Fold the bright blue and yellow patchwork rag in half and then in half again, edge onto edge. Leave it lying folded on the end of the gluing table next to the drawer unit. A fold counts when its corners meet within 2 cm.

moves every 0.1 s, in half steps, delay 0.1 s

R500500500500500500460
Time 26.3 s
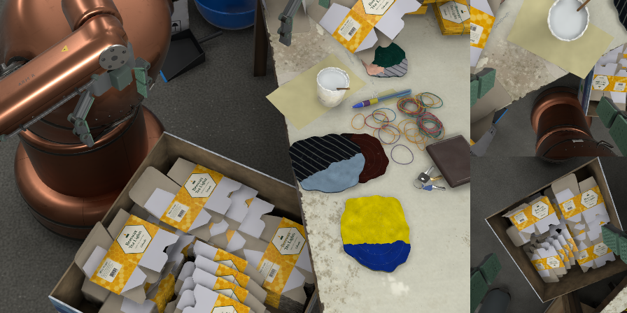C557 R447736427500600500563500578138e381706384 L543747500500600500437500422138e540712584

R509502496500502500460
R526508492500506500460e526508492
R558518486501514498460
R592530477502522497460
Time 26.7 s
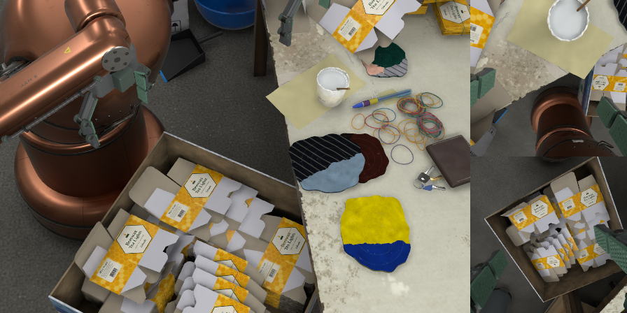C557 R449737427500600500564500577119e382706383 L543747500500600500437500422138e540712584

R618538469500530496460
R630540467500532496460
R636542466500534496460e583498506
R637544464501534494460e584500509
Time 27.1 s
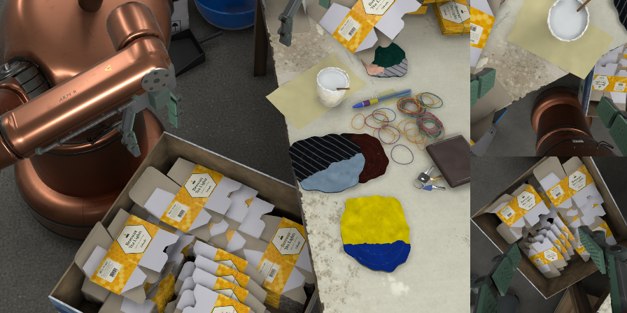C557 R468743422501600501575499566083e393707382 L543747500500600500437500422138e540712584

R638544463501534494461e583500514
R638544463500534493500e587504516
R637544464500534493500e590508518
R635542463500534493500e591510521
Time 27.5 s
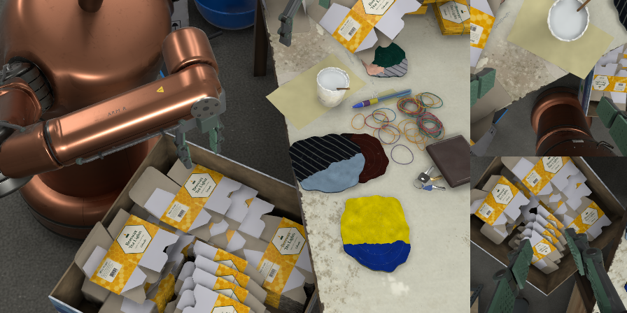C557 R490750416503600501586496550047e407707384 L543747500500600500437500422138e540712584

R634542465500534493500e593514524 L497498501
R638542463500534493500e597518529
R640544464501534494500e601524534
R640544464501534494500
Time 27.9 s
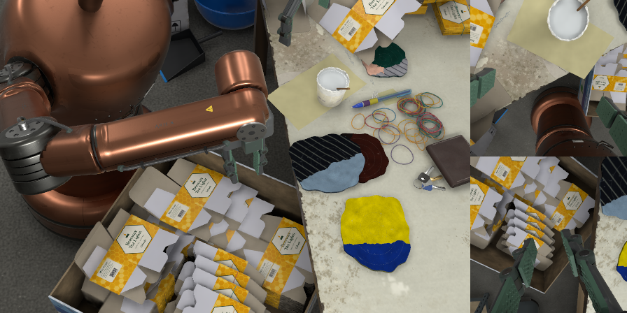C557 R514758409506600501595494531039e427710389 L543747500500600500438500422138e540712584

R637542464500534493500
R635544463500534493500
R630544465500534493500
R618544469500534493500
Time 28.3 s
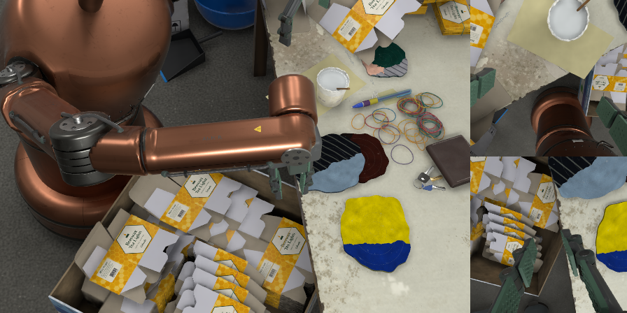C557 R533764404508600501599492515039e441715395 L542747500500600500437500422138e540712584

R607544472500534493500
R600544475497532493500
R585540477499528494500
R566532484499522494500
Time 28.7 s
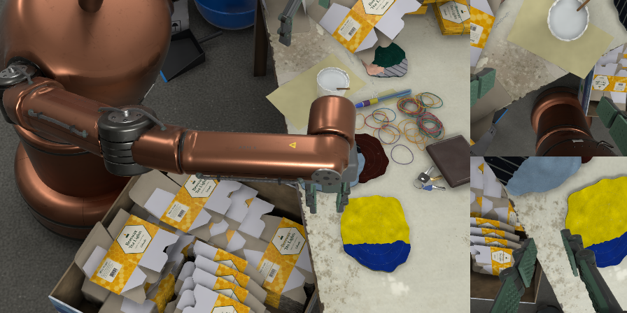C557 R551771399510599500599490497039e457723405 L542747500500600500437500422138e540712584

R541520490499514494500
R522508495498508496500
hold
hold
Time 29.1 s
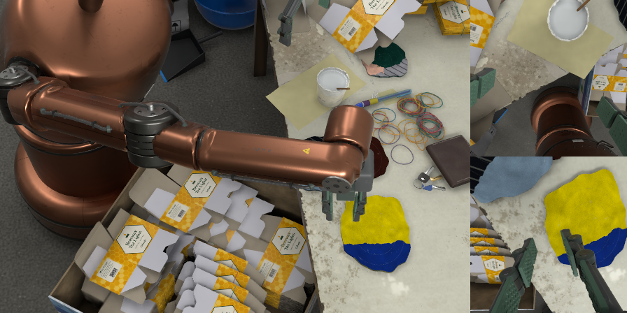C557 R558775398512599499599488489039e467730414 L542747500500600500437500422138e540712584

hold
hold
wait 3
R500496500
hold
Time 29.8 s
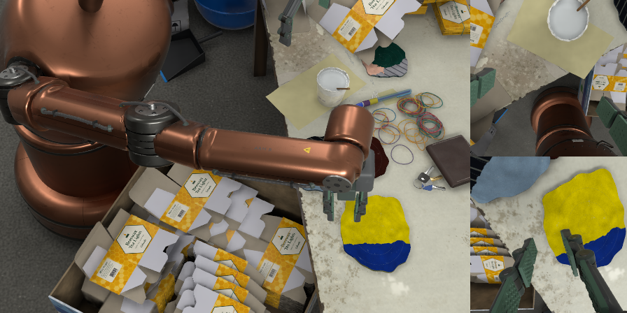C557 R558775398512599499599488489039e467730414 L542747500499600500437500422138e540712584

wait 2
R500500500
R503506499
R509516496
R516528493
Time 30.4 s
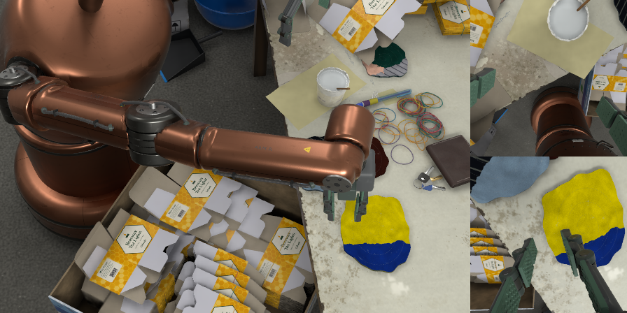C557 R558775398512599499599488489039e468731415 L542747500500600500437500422138e540712584

R519538493
R515538495
R509534496
R504524498
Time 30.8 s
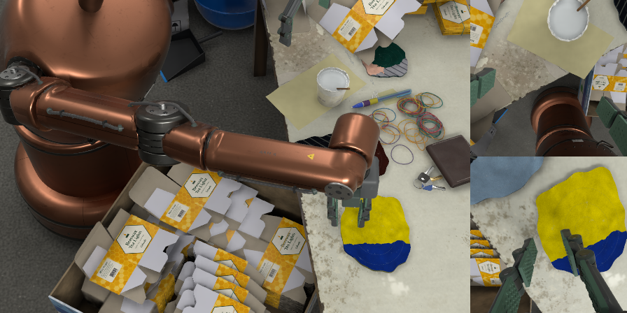C557 R561780397512599499599488489039e471735418 L543747500500600500437500422138e540712584

R503516499
R500510500
hold
R499504502500498500500
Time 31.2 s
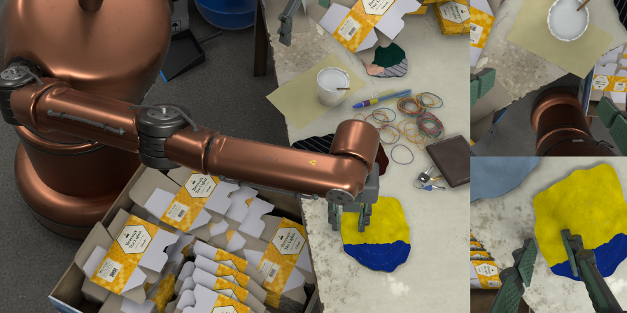C557 R561783396512599499599488489039e471737417 L542747500500600500437500422138e540712584

hold
hold
L500498500
R500504500500500500461
hold
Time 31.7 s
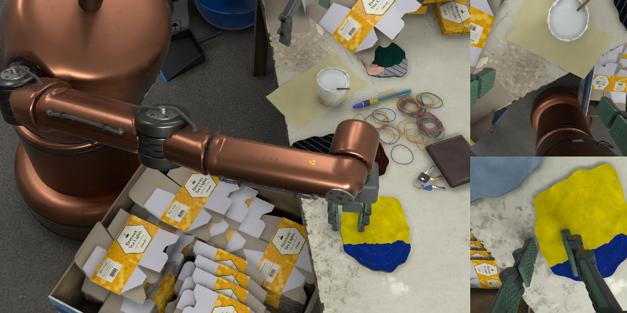C557 R561783396512599499599488489039e470737417 L542747500500600500437500422138e540712584

hold
hold
hold
hold
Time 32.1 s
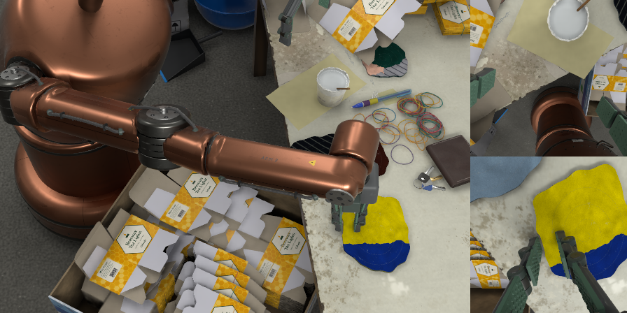C557 R561784396512599499599488489020e470737417 L543747500500600500437500422138e540712584

hold
hold
hold
hold
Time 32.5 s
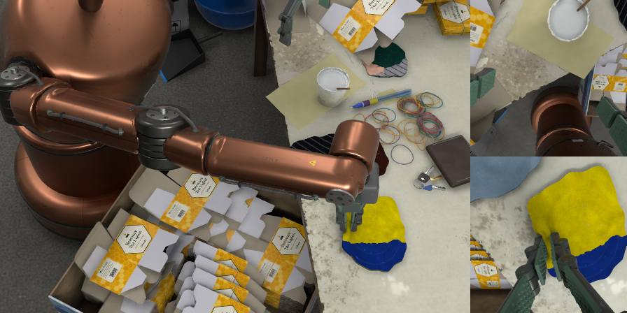C557 R561784396512599499599488489008e470737416 L543747500500600500438500422138e540712584

R500496500
R503490499499500497500
R507478500500500493500
R513464498498500487500
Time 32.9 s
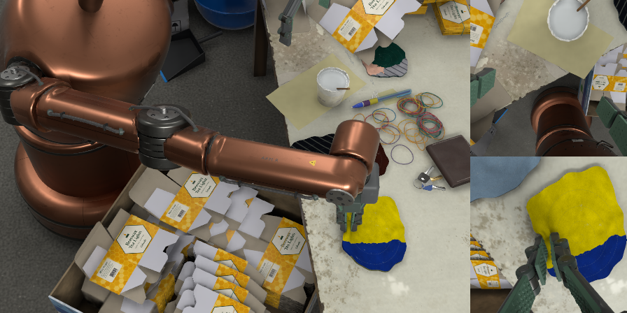C557 R561783396512599499599488489007e471737417 L543747500500600500437500422138e540712583

R520456498499500483500
R528454496497500477500
R533464497497500477500
R530474497498500480500
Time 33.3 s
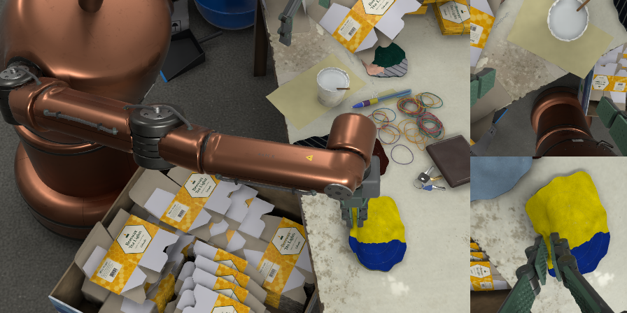C557 R564778396520598498597480490007e468733414 L543747500500600500437500422138e540712583

R523482497499500486500
hold
R506494499
hold
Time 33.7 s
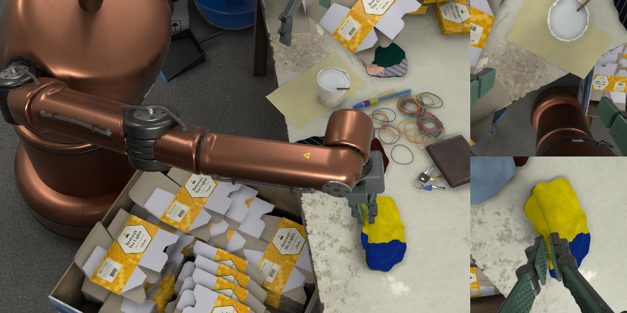C557 R568774396528596497595472490007e466731412 L543747500500600500437500422138e540712584

hold
R508500498500500496500
R520502498500500493500
R538504495499500486500
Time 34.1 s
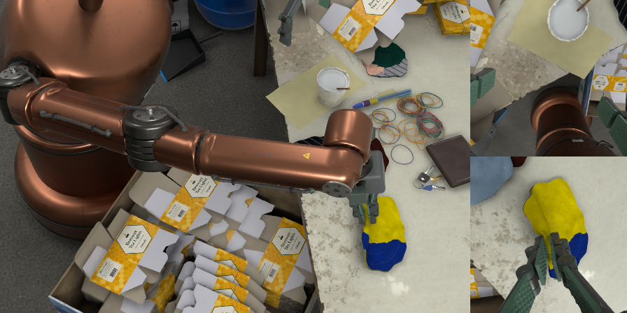C557 R569774395529596497595470490007e466731412 L543747500500600500437500422138e540712584

R551508496497500482500
R551516496497500482500
R543524496
R528524496499500490500
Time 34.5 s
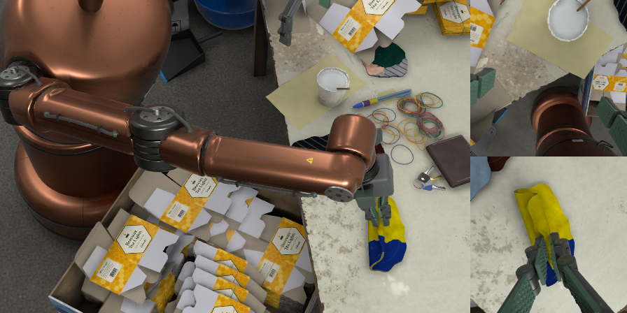C557 R577777395538593496592462490007e469735415 L543747500500600500437500422138e540712584

R515522498
R508514498
hold
R502500501500500500500
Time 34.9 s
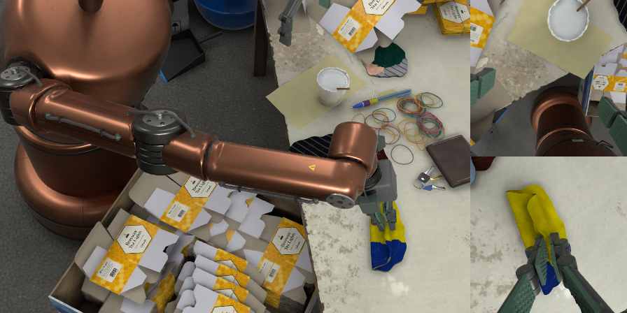C557 R579780394540592496591460490007e469737414 L543747500500600500437500422138e540712583

hold
hold
R498498499
hold
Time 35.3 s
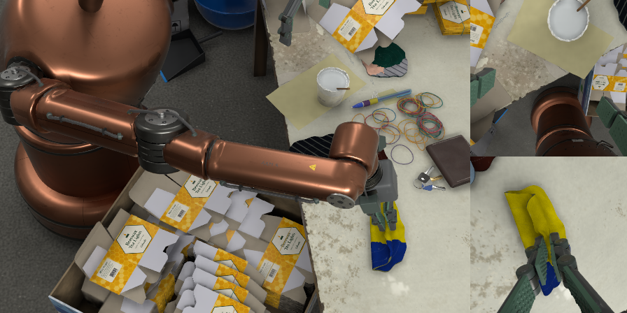C557 R579780394539592496591460490007e470738415 L543747500500600500437500422138e540712584

hold
hold
R500492500500500500533
R500482500
R502470501502502501500
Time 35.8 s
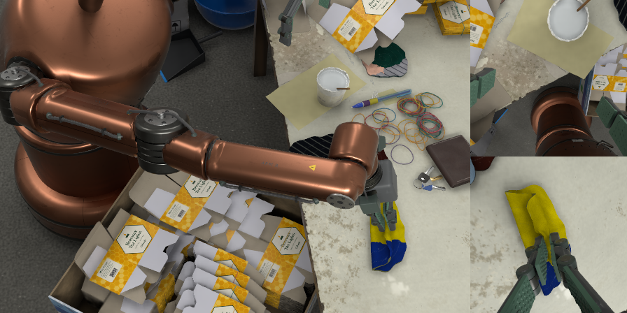C557 R579780394539592496591461490013e470738416 L543747500500600500437500422138e540712584

R502462504503508499500
R504466509508524498500
R502474515515544495500
R501482522522562495500
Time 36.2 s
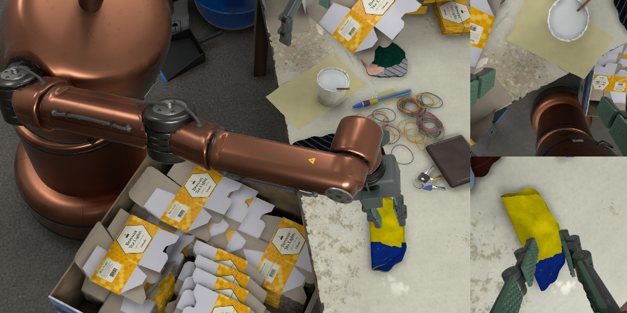C557 R580774395539592496590460483040e473737422 L543747500499600500437500422138e540712583

R500488526526572492500
R501490529529576492500
R501492529529578492500
R501496529531580491500
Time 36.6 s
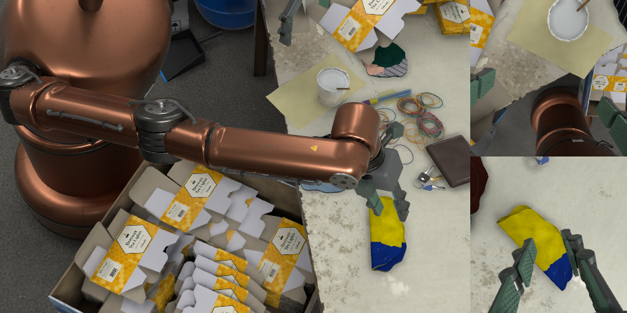C557 R580773398541591493578462450040e470733418 L543747500499600500437500422138e540712583

R501498529531580491500
R500502531531580491500e492478498
R500506531529580492500e495482504
R501508529529578492500e499482509
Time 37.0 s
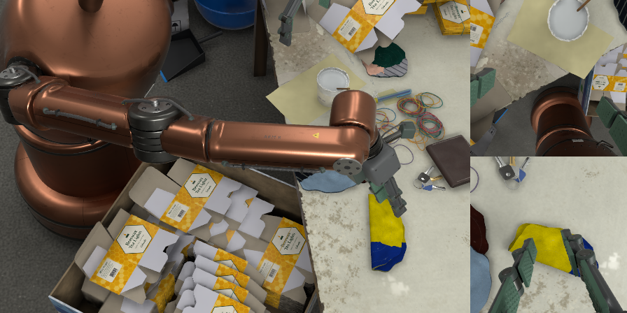C557 R580772403541591490546470416040e468730416 L543747500499600500437500422138e540712584

R501508529528576493500
R500506523525564494500
R500504519519548495500
R498502511511530497500
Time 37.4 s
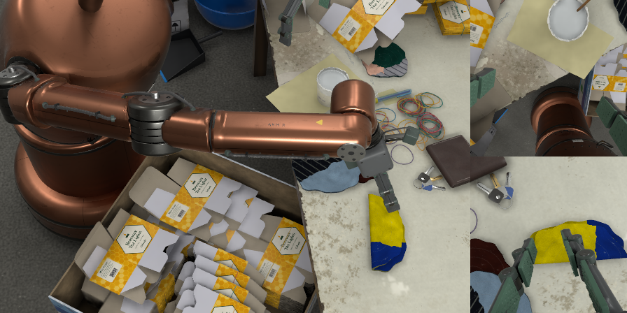C557 R581774408540591487506483402040e468728418 L543747500500600500437500422138e540712584

R500502504
hold
hold
hold
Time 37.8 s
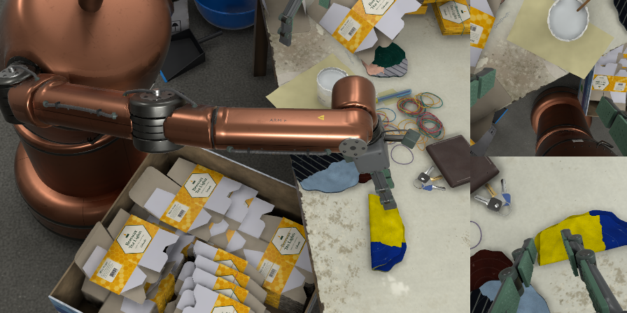C557 R581774409539591486492488401040e469728419 L543747500500600500437500422138e540712584

hold
R499504502501498498500
R497510501501496498500
R497522501
R497530501498494499500
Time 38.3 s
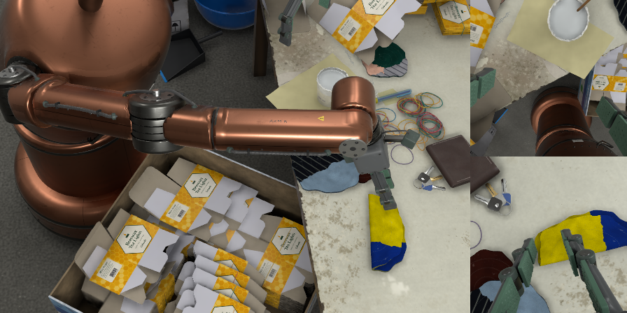C557 R581775409540591486493488401040e468728418 L543747500500600500437500422138e540712584

R496534502
R496532502
R497522501
R498514499
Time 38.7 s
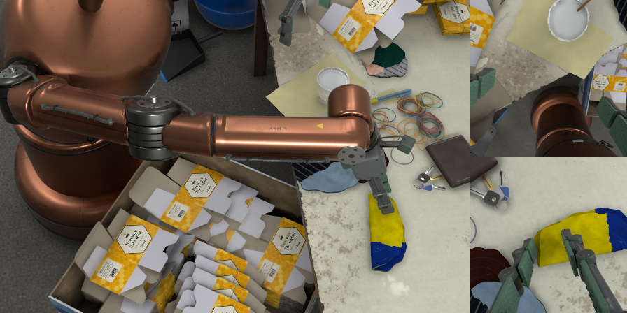C557 R580780409540590487496487401040e467729415 L543747500499600500437500422138e540712584

hold
R500502500
hold
hold
hold
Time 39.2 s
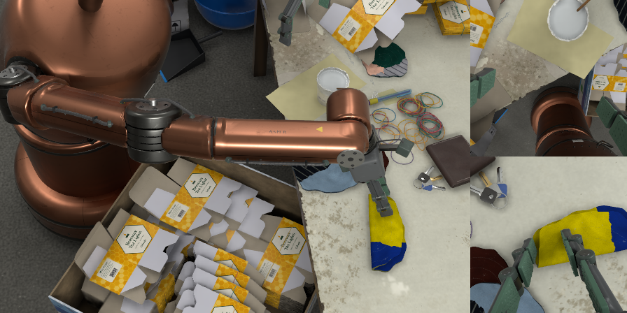C557 R580782409541590487496488401040e467729415 L543747500500600500437500422138e540712584

R499500502500500500490
R499500502500500500490
R499500502500500500490
R500500500500500500490
R500500500500500500490
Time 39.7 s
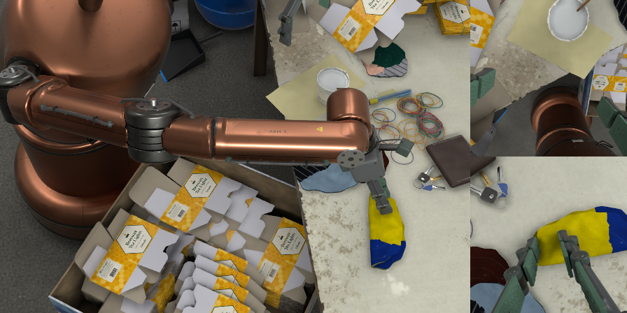C557 R580782409540590487496488401030e467729415 L543747500500600500437500422138e540712584

R500500500500500500490
R500500500500500500490
R498500499500500500490
R498500499500500500490
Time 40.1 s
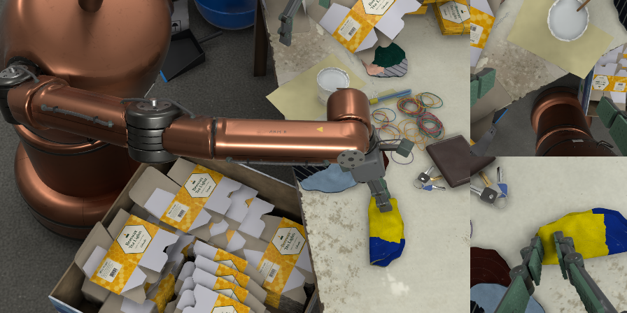C557 R580782409540590487496488401018e467729415 L543747500500600500437500422138e540712584

R498500499500500500492
R499500502500500500495
hold
hold
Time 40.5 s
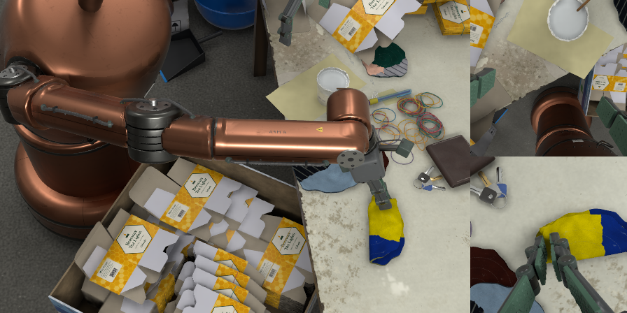C557 R580782409540590487495487401007e467729415 L543747500500600500437500422138e540712584

hold
R500498500
R499494497
R499484494
R497470489
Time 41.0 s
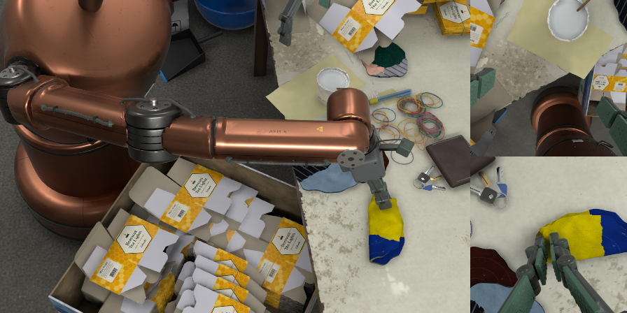C557 R580782409540591487496487401006e467729415 L543747500500600500437500422138e540712584

R498458485
R497452475
R498454466497500501500
R497460458496500500500
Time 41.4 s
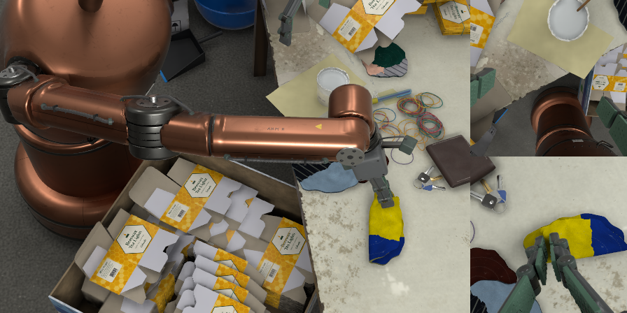C557 R580776406540591487496488401006e467728416 L543747500500600500438500422138e540712584

R497466456494500499500
R497472463
R497480470496500500500
R499488483
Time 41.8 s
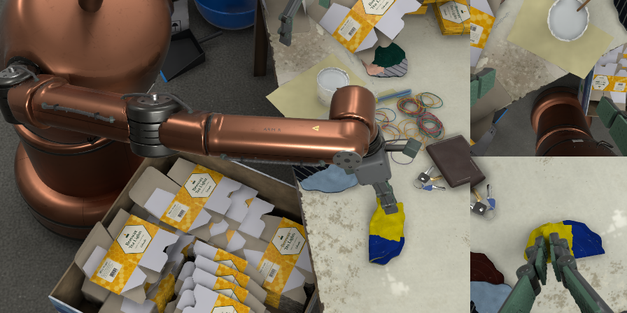C557 R580770399541590485496485401006e468728417 L543747500500600500437500422138e540712584

R500494493
hold
hold
R497498493497502501500
R497500486
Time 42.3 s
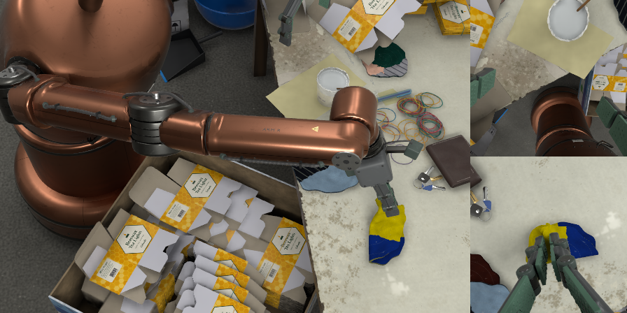C557 R580769398541590484496484401006e468728418 L543747500500600500437500422138e540712584

R493504472494504501500
R493508463494504501500
R493516463494504501500
R495522466
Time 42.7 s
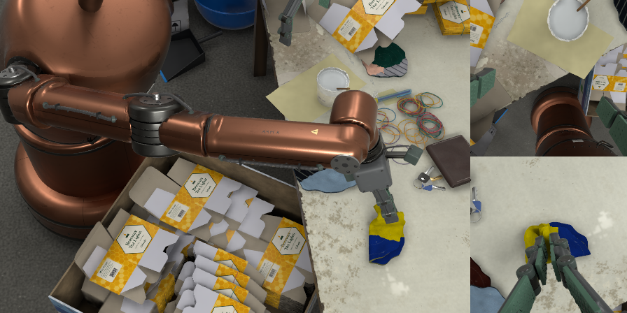C557 R579771393539590481494482402006e468729417 L543747500500600500437500422138e540712584

R497528475
R498528480
R497524486
R498518492
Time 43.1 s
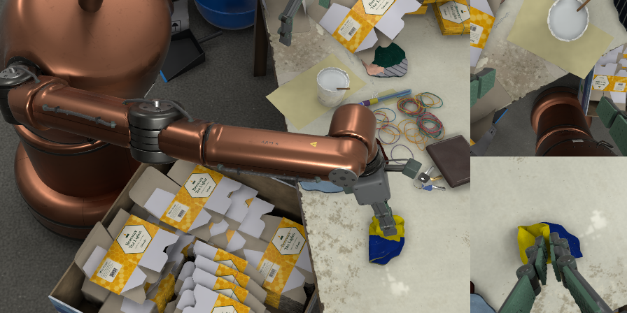C557 R578775390539590480493481402006e468731415 L543747500500600500437500422138e540712584

R499510494498502499500
hold
hold
hold
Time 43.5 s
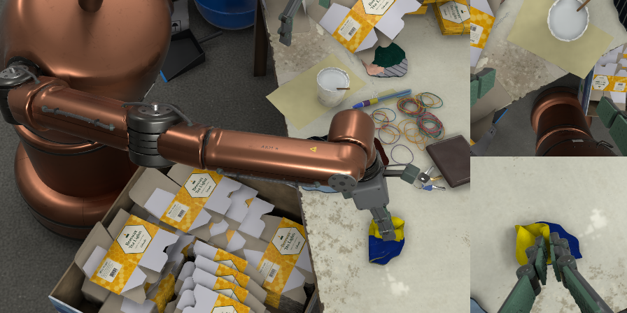C557 R578777389539590479493481402006e467731414 L543747500500600500437500422138e540712584

R499490506
R499480513
R501468529502498501500
R502460543504498500500
R502468558509498501500
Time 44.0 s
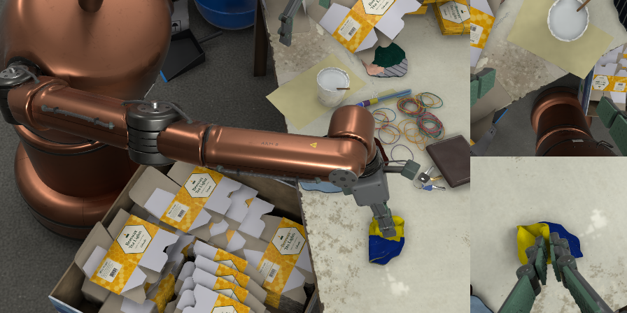C557 R578774391539590480493481402006e468730416 L543747500500600500437500422138e540712584

R503482568512500500500
R503502568510500499500
R503522563507500500500
R501536555
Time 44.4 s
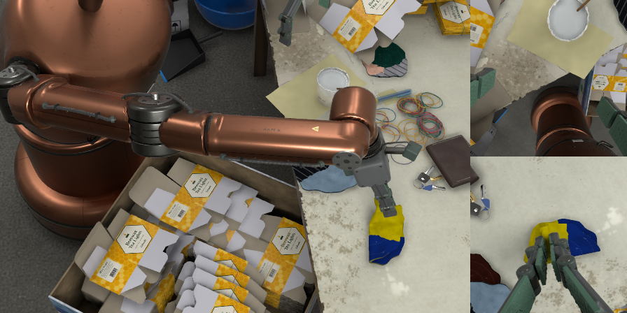C557 R579771400539591484493486401006e468728417 L543747500500600500437500422138e540712584

R501542548503500499500
R500536538
R500528526
hold
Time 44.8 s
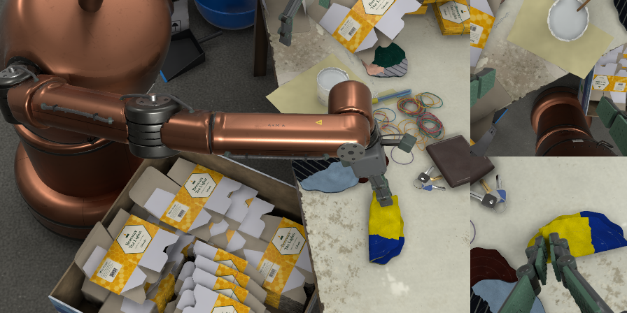C557 R580778409540591486493487401006e467728416 L543747500499600500437500422138e540712584

R499506506
hold
hold
hold
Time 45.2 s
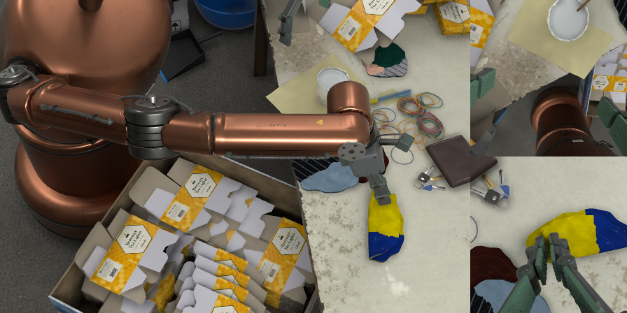C557 R580779410540591486493488401006e467728416 L543747500500600500437500422138e540712584

R501494503500500500533
R500490504
R502480508499500502500
R503476511498502503500
R505476515495502509500
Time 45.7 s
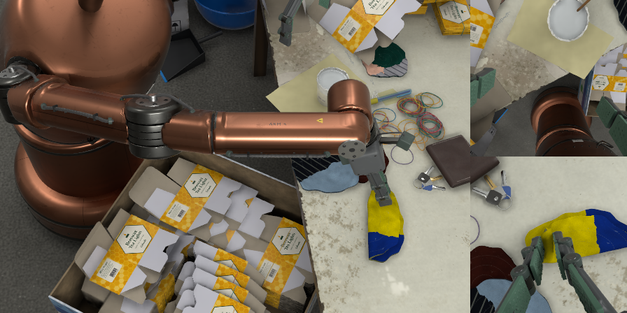C557 R580777411539591486493487401025e468728418 L543747500500600500437500422138e540712584

R505482519494502513500
R505488519493502515500
R503494518495502516500
R502498513
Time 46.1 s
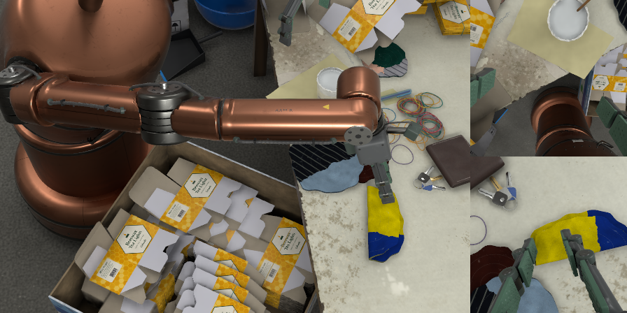C557 R581775413533593483493484401039e475731430 L543747500500600500437500422138e540712584

R499500509
hold
hold
hold
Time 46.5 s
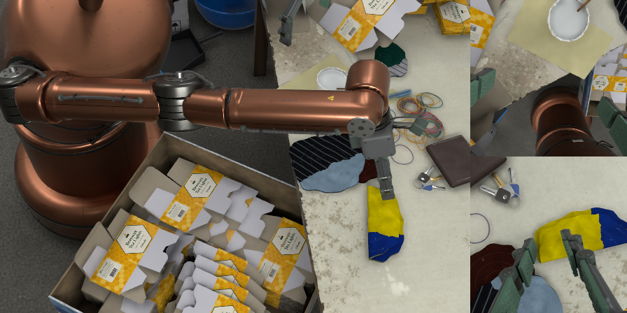C557 R581775415530594482493483402040e477735435 L543747500500600500437500422138e540712583

hold
R500506500
R500512500498502499500
R500524500
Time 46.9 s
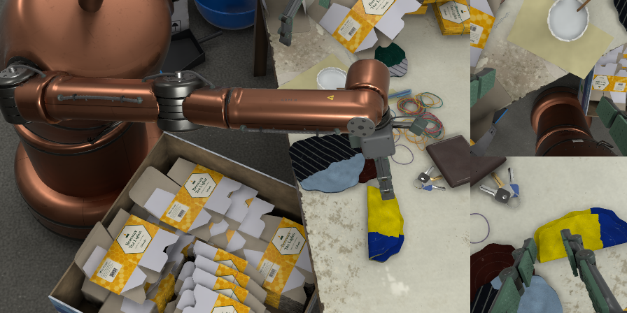C557 R581775415530594482493483402040e477735435 L543747500499600500437500422138e540712584

R501532498
R499532497
R499528497
R497520501
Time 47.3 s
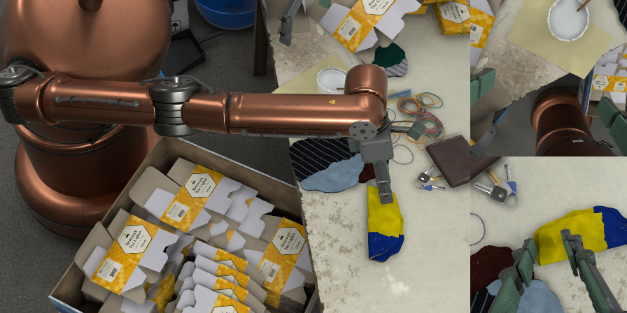C557 R581779414530594481492482402039e476734431 L543747500500600500437500422138e540712584

R499514502
hold
hold
hold
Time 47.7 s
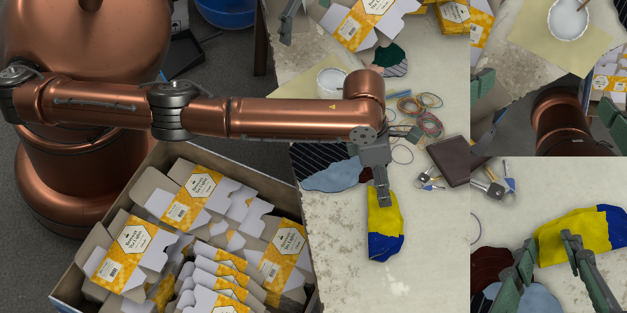C557 R581782414530593481492483402039e475734429 L542747500500600500437500422138e540712584

hold
R498504499499500502460
hold
hold
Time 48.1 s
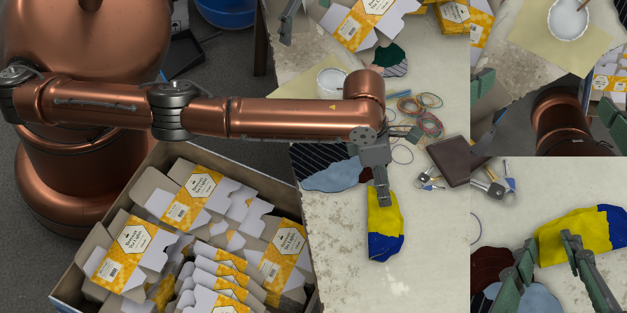C557 R581782415530594481492483402033e476734430 L543747500500600500437500422138e540712584

hold
hold
hold
hold
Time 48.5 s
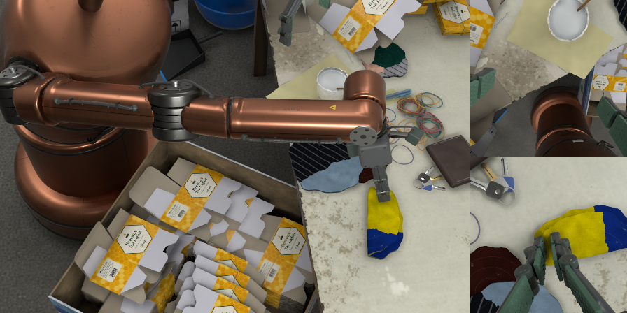C557 R581782414529594481492482402009e476735430 L543747500500600500437500422138e540712584

hold
hold
hold
hold
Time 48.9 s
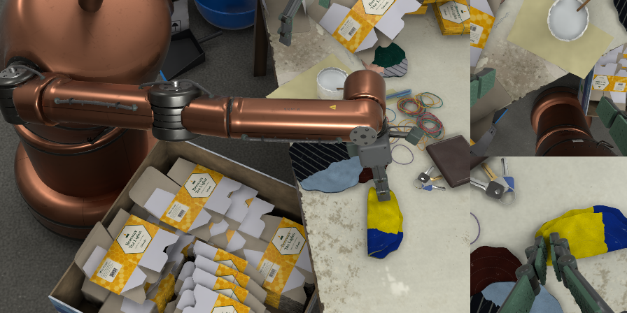C557 R581782414529594481492482402007e476735430 L543747500500600500437500422138e540712584

hold
R499492497501500498500
R500484496
R499470490499500497500
R498458485500500496500
R497452475499500494500
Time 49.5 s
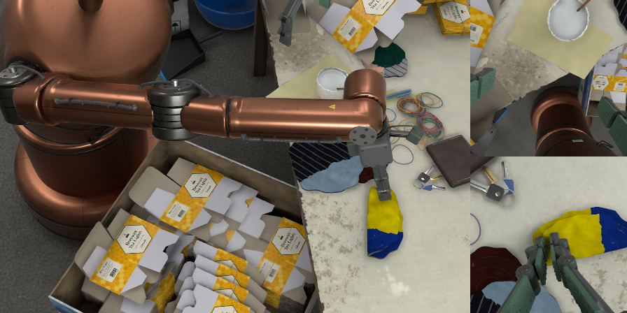C557 R581780414530593481492482402007e476734430 L543747500499600500437500422138e540712584

R496452465500500493500
R495458459
R494462456500498493500
R494470461
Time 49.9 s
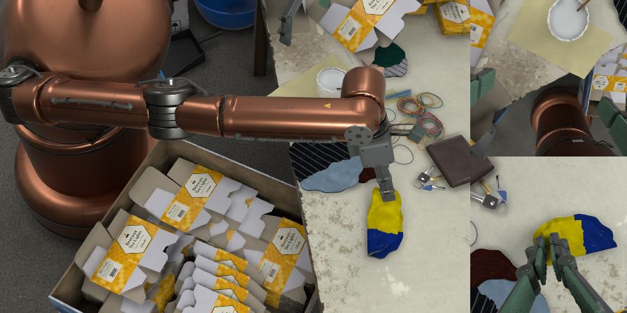C557 R580772407533592481492482402007e474731428 L543747500499600500437500422138e540712584

R496478469
R498488485499500497500
R500494493
hold
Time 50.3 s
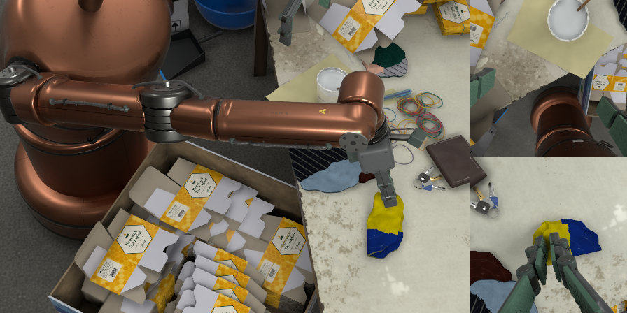C557 R580770404535592481492482402007e473730426 L543747500499600500437500422138e540712584

hold
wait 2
R497500493
R495502485
R493504470499498497500
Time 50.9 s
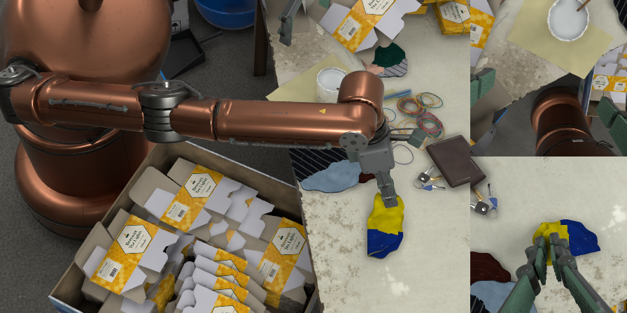C557 R580769403535591480492482402007e472730426 L543747500499600500437500422138e540712584

R493508458498496496500
R492514455
R494520461
R496528469
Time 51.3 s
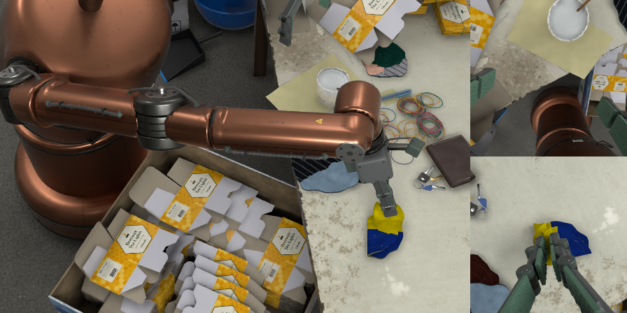C557 R579771397537591480493481402007e470730419 L543747500500600500437500422138e540712584

R497532477
R499526483
R497520489
hold
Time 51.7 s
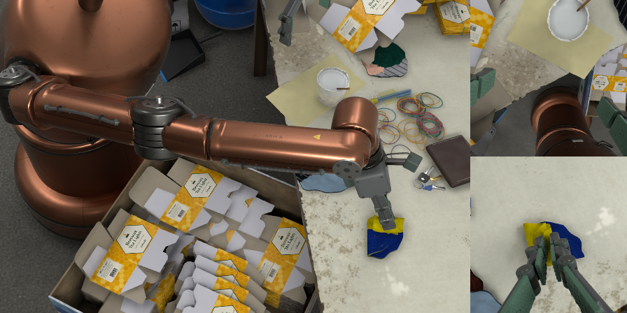C557 R579775393537591480493481402007e469731417 L543747500500600500437500422138e540712584

hold
R500500500
hold
hold
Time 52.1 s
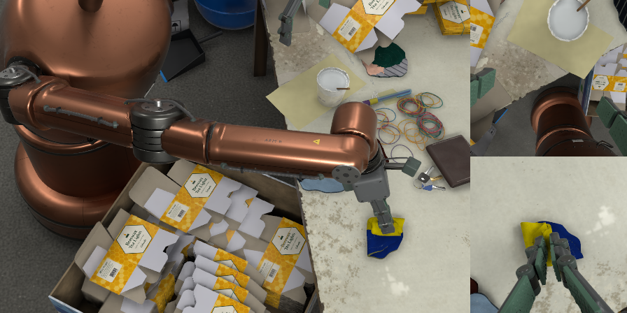C557 R578777392537591480493481402007e469732416 L543747500500600500437500422138e540712584

hold
R499498502
R500498504499498497500
R499500506
R499500506
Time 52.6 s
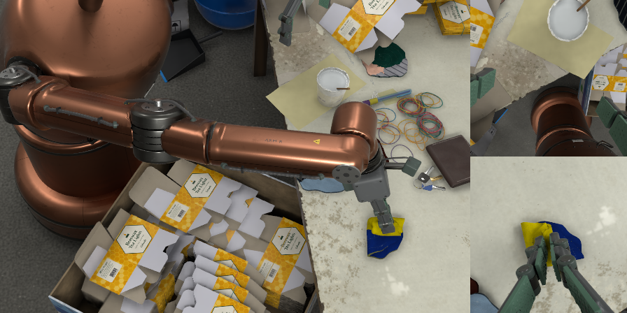C557 R579777393538590480493481402007e469732416 L543747500499600500437500422138e540712584

R499500506
hold
hold
hold
R498492499500500500537
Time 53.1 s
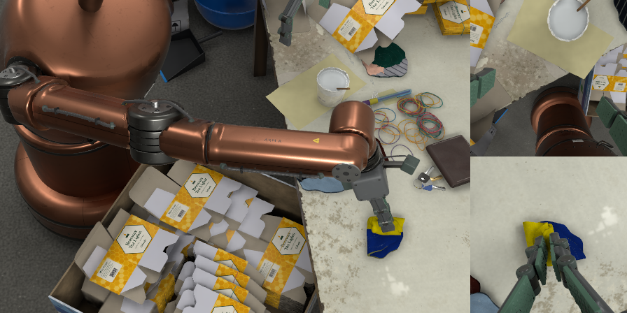C557 R579777394538590480494481402007e468731415 L543747500499600500437500422138e540712584

R498484499
R499470497
R499460497
R499462497
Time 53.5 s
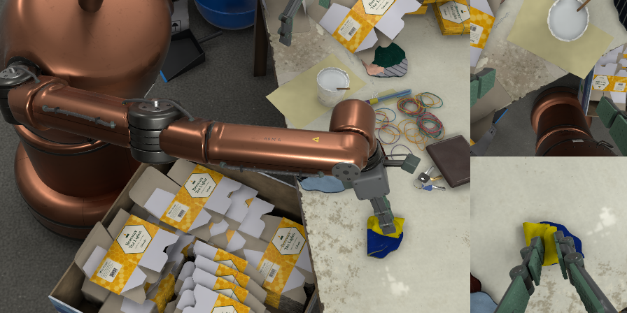C557 R579775393538590480494481402024e468730416 L543747500500600500437500422138e540712584

R499468497
hold
hold
hold
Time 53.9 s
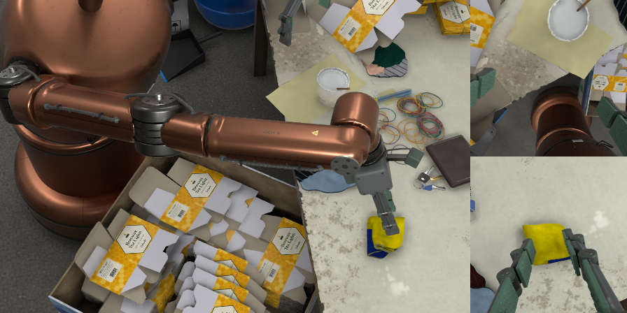C557 R579770393538590480494481402044e469730419 L543747500500600500437500422138e540712584

R499498502
hold
hold
R497502498504502500500
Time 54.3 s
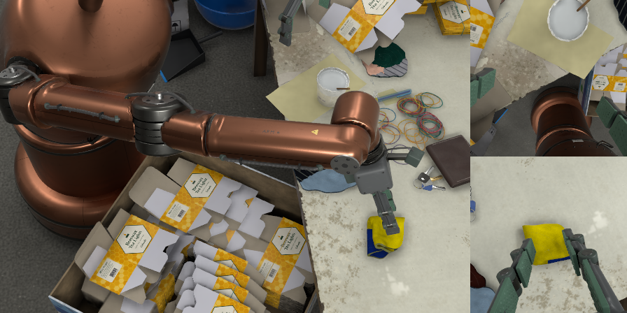C557 R579770393538590480494481402044e469730419 L543747500500600500437500422138e540712584

R493508493509502501500
R487520490516502501500
R482528487521500501500
R483534490521500501500
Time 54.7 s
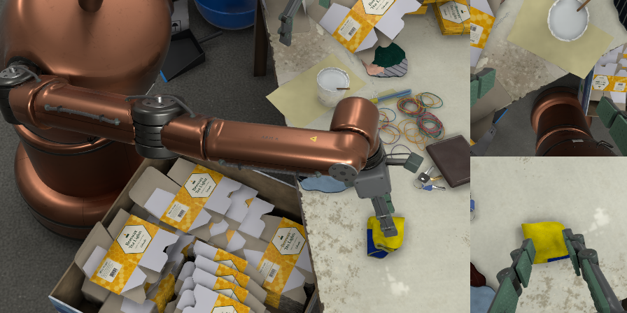C557 R577772392538591486493487401044e469732417 L543747500500600500437500422138e540712584

R485532493516500501500
R492528502
R496520502
hold
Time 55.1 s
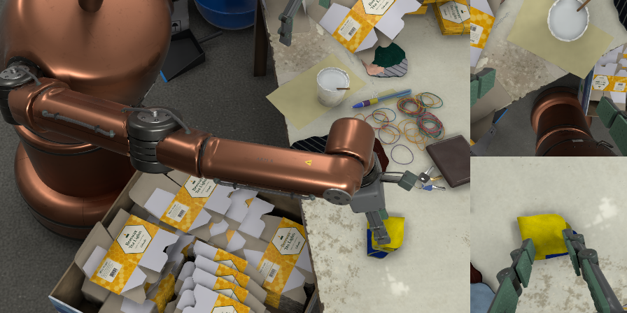C557 R575777391538592492493494400044e467734412 L543747500500600500437500422138e540712584

R499504502
hold
hold
hold
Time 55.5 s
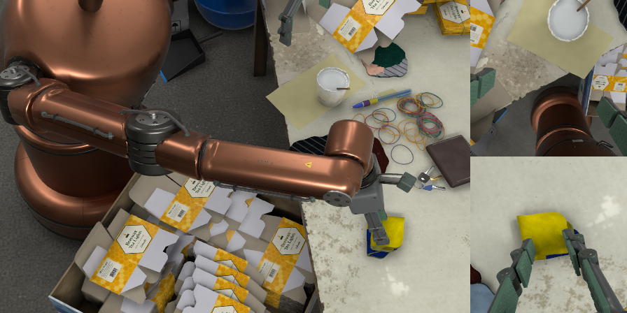C557 R575778391538592492493494400044e467734412 L543747500500600500437500422138e540712584

R500490500500500500540
R499478502500500500540
R496458502500500500540
R490442505500500500540
R472432511500500500540
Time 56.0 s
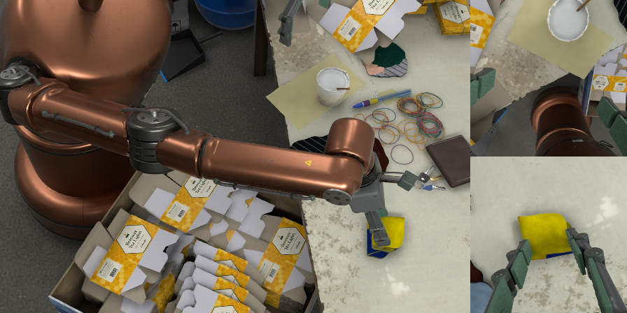C557 R575775391537592492493495400058e467733413 L543747500499600500437500422138e540712584

R449430518500500500540e444428458
R425436527500500500540e410410433
R406444534502500501540e394412428
R393458540502500501540
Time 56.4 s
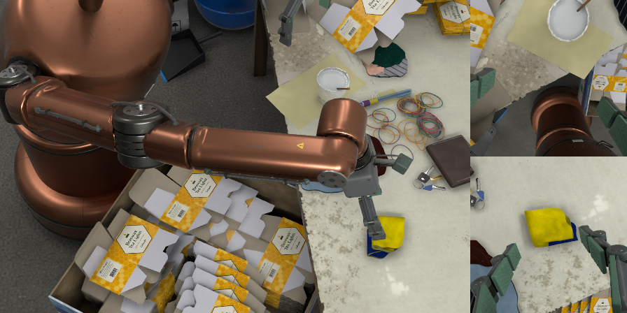C557 R570765394538592492493494400094e460724409 L543747500499600500437500422138e540712584

R389470542502500501535
R403478536
R425482527
R457490516
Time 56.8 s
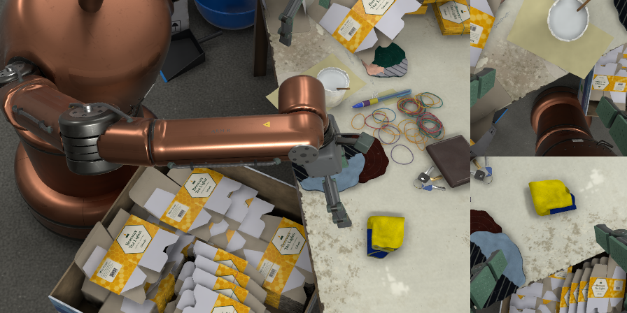C557 R551758401539592491493494400133e439711397 L542747500499600500437500422138e540712584

hold
R493498503
hold
hold
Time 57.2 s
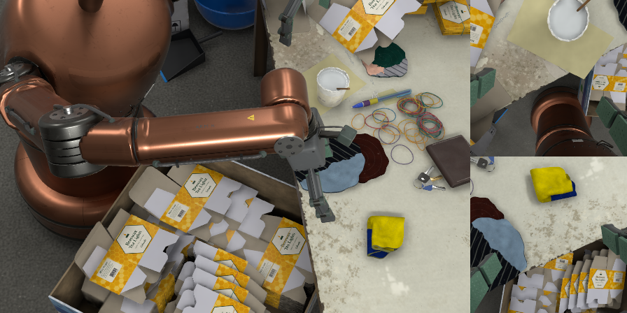C557 R548758402538592492493494400137e437710396 L543747500499600500438500422138e540712584

hold
hold
hold
hold
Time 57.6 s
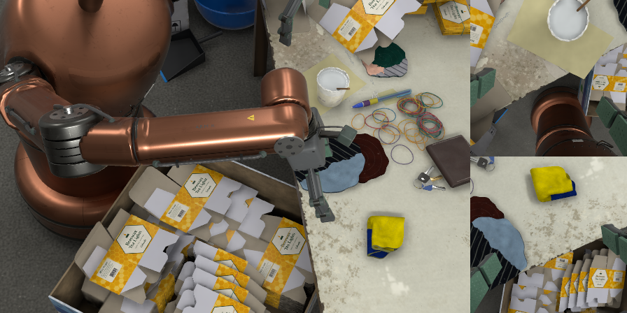C557 R548758402538592492493495400137e437710396 L543747500500600500437500422138e540712583

hold
hold
hold
hold
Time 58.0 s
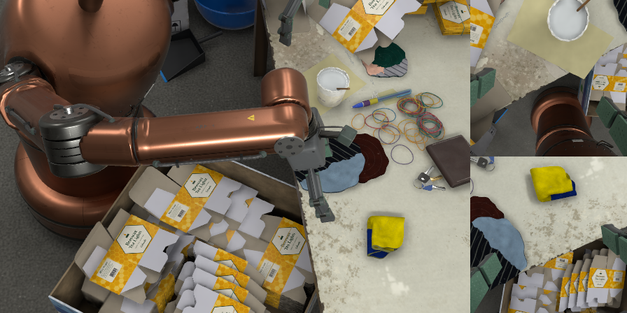C557 R548758402538592492493495400137e437710396 L543747500500600500437500422138e540712583

done
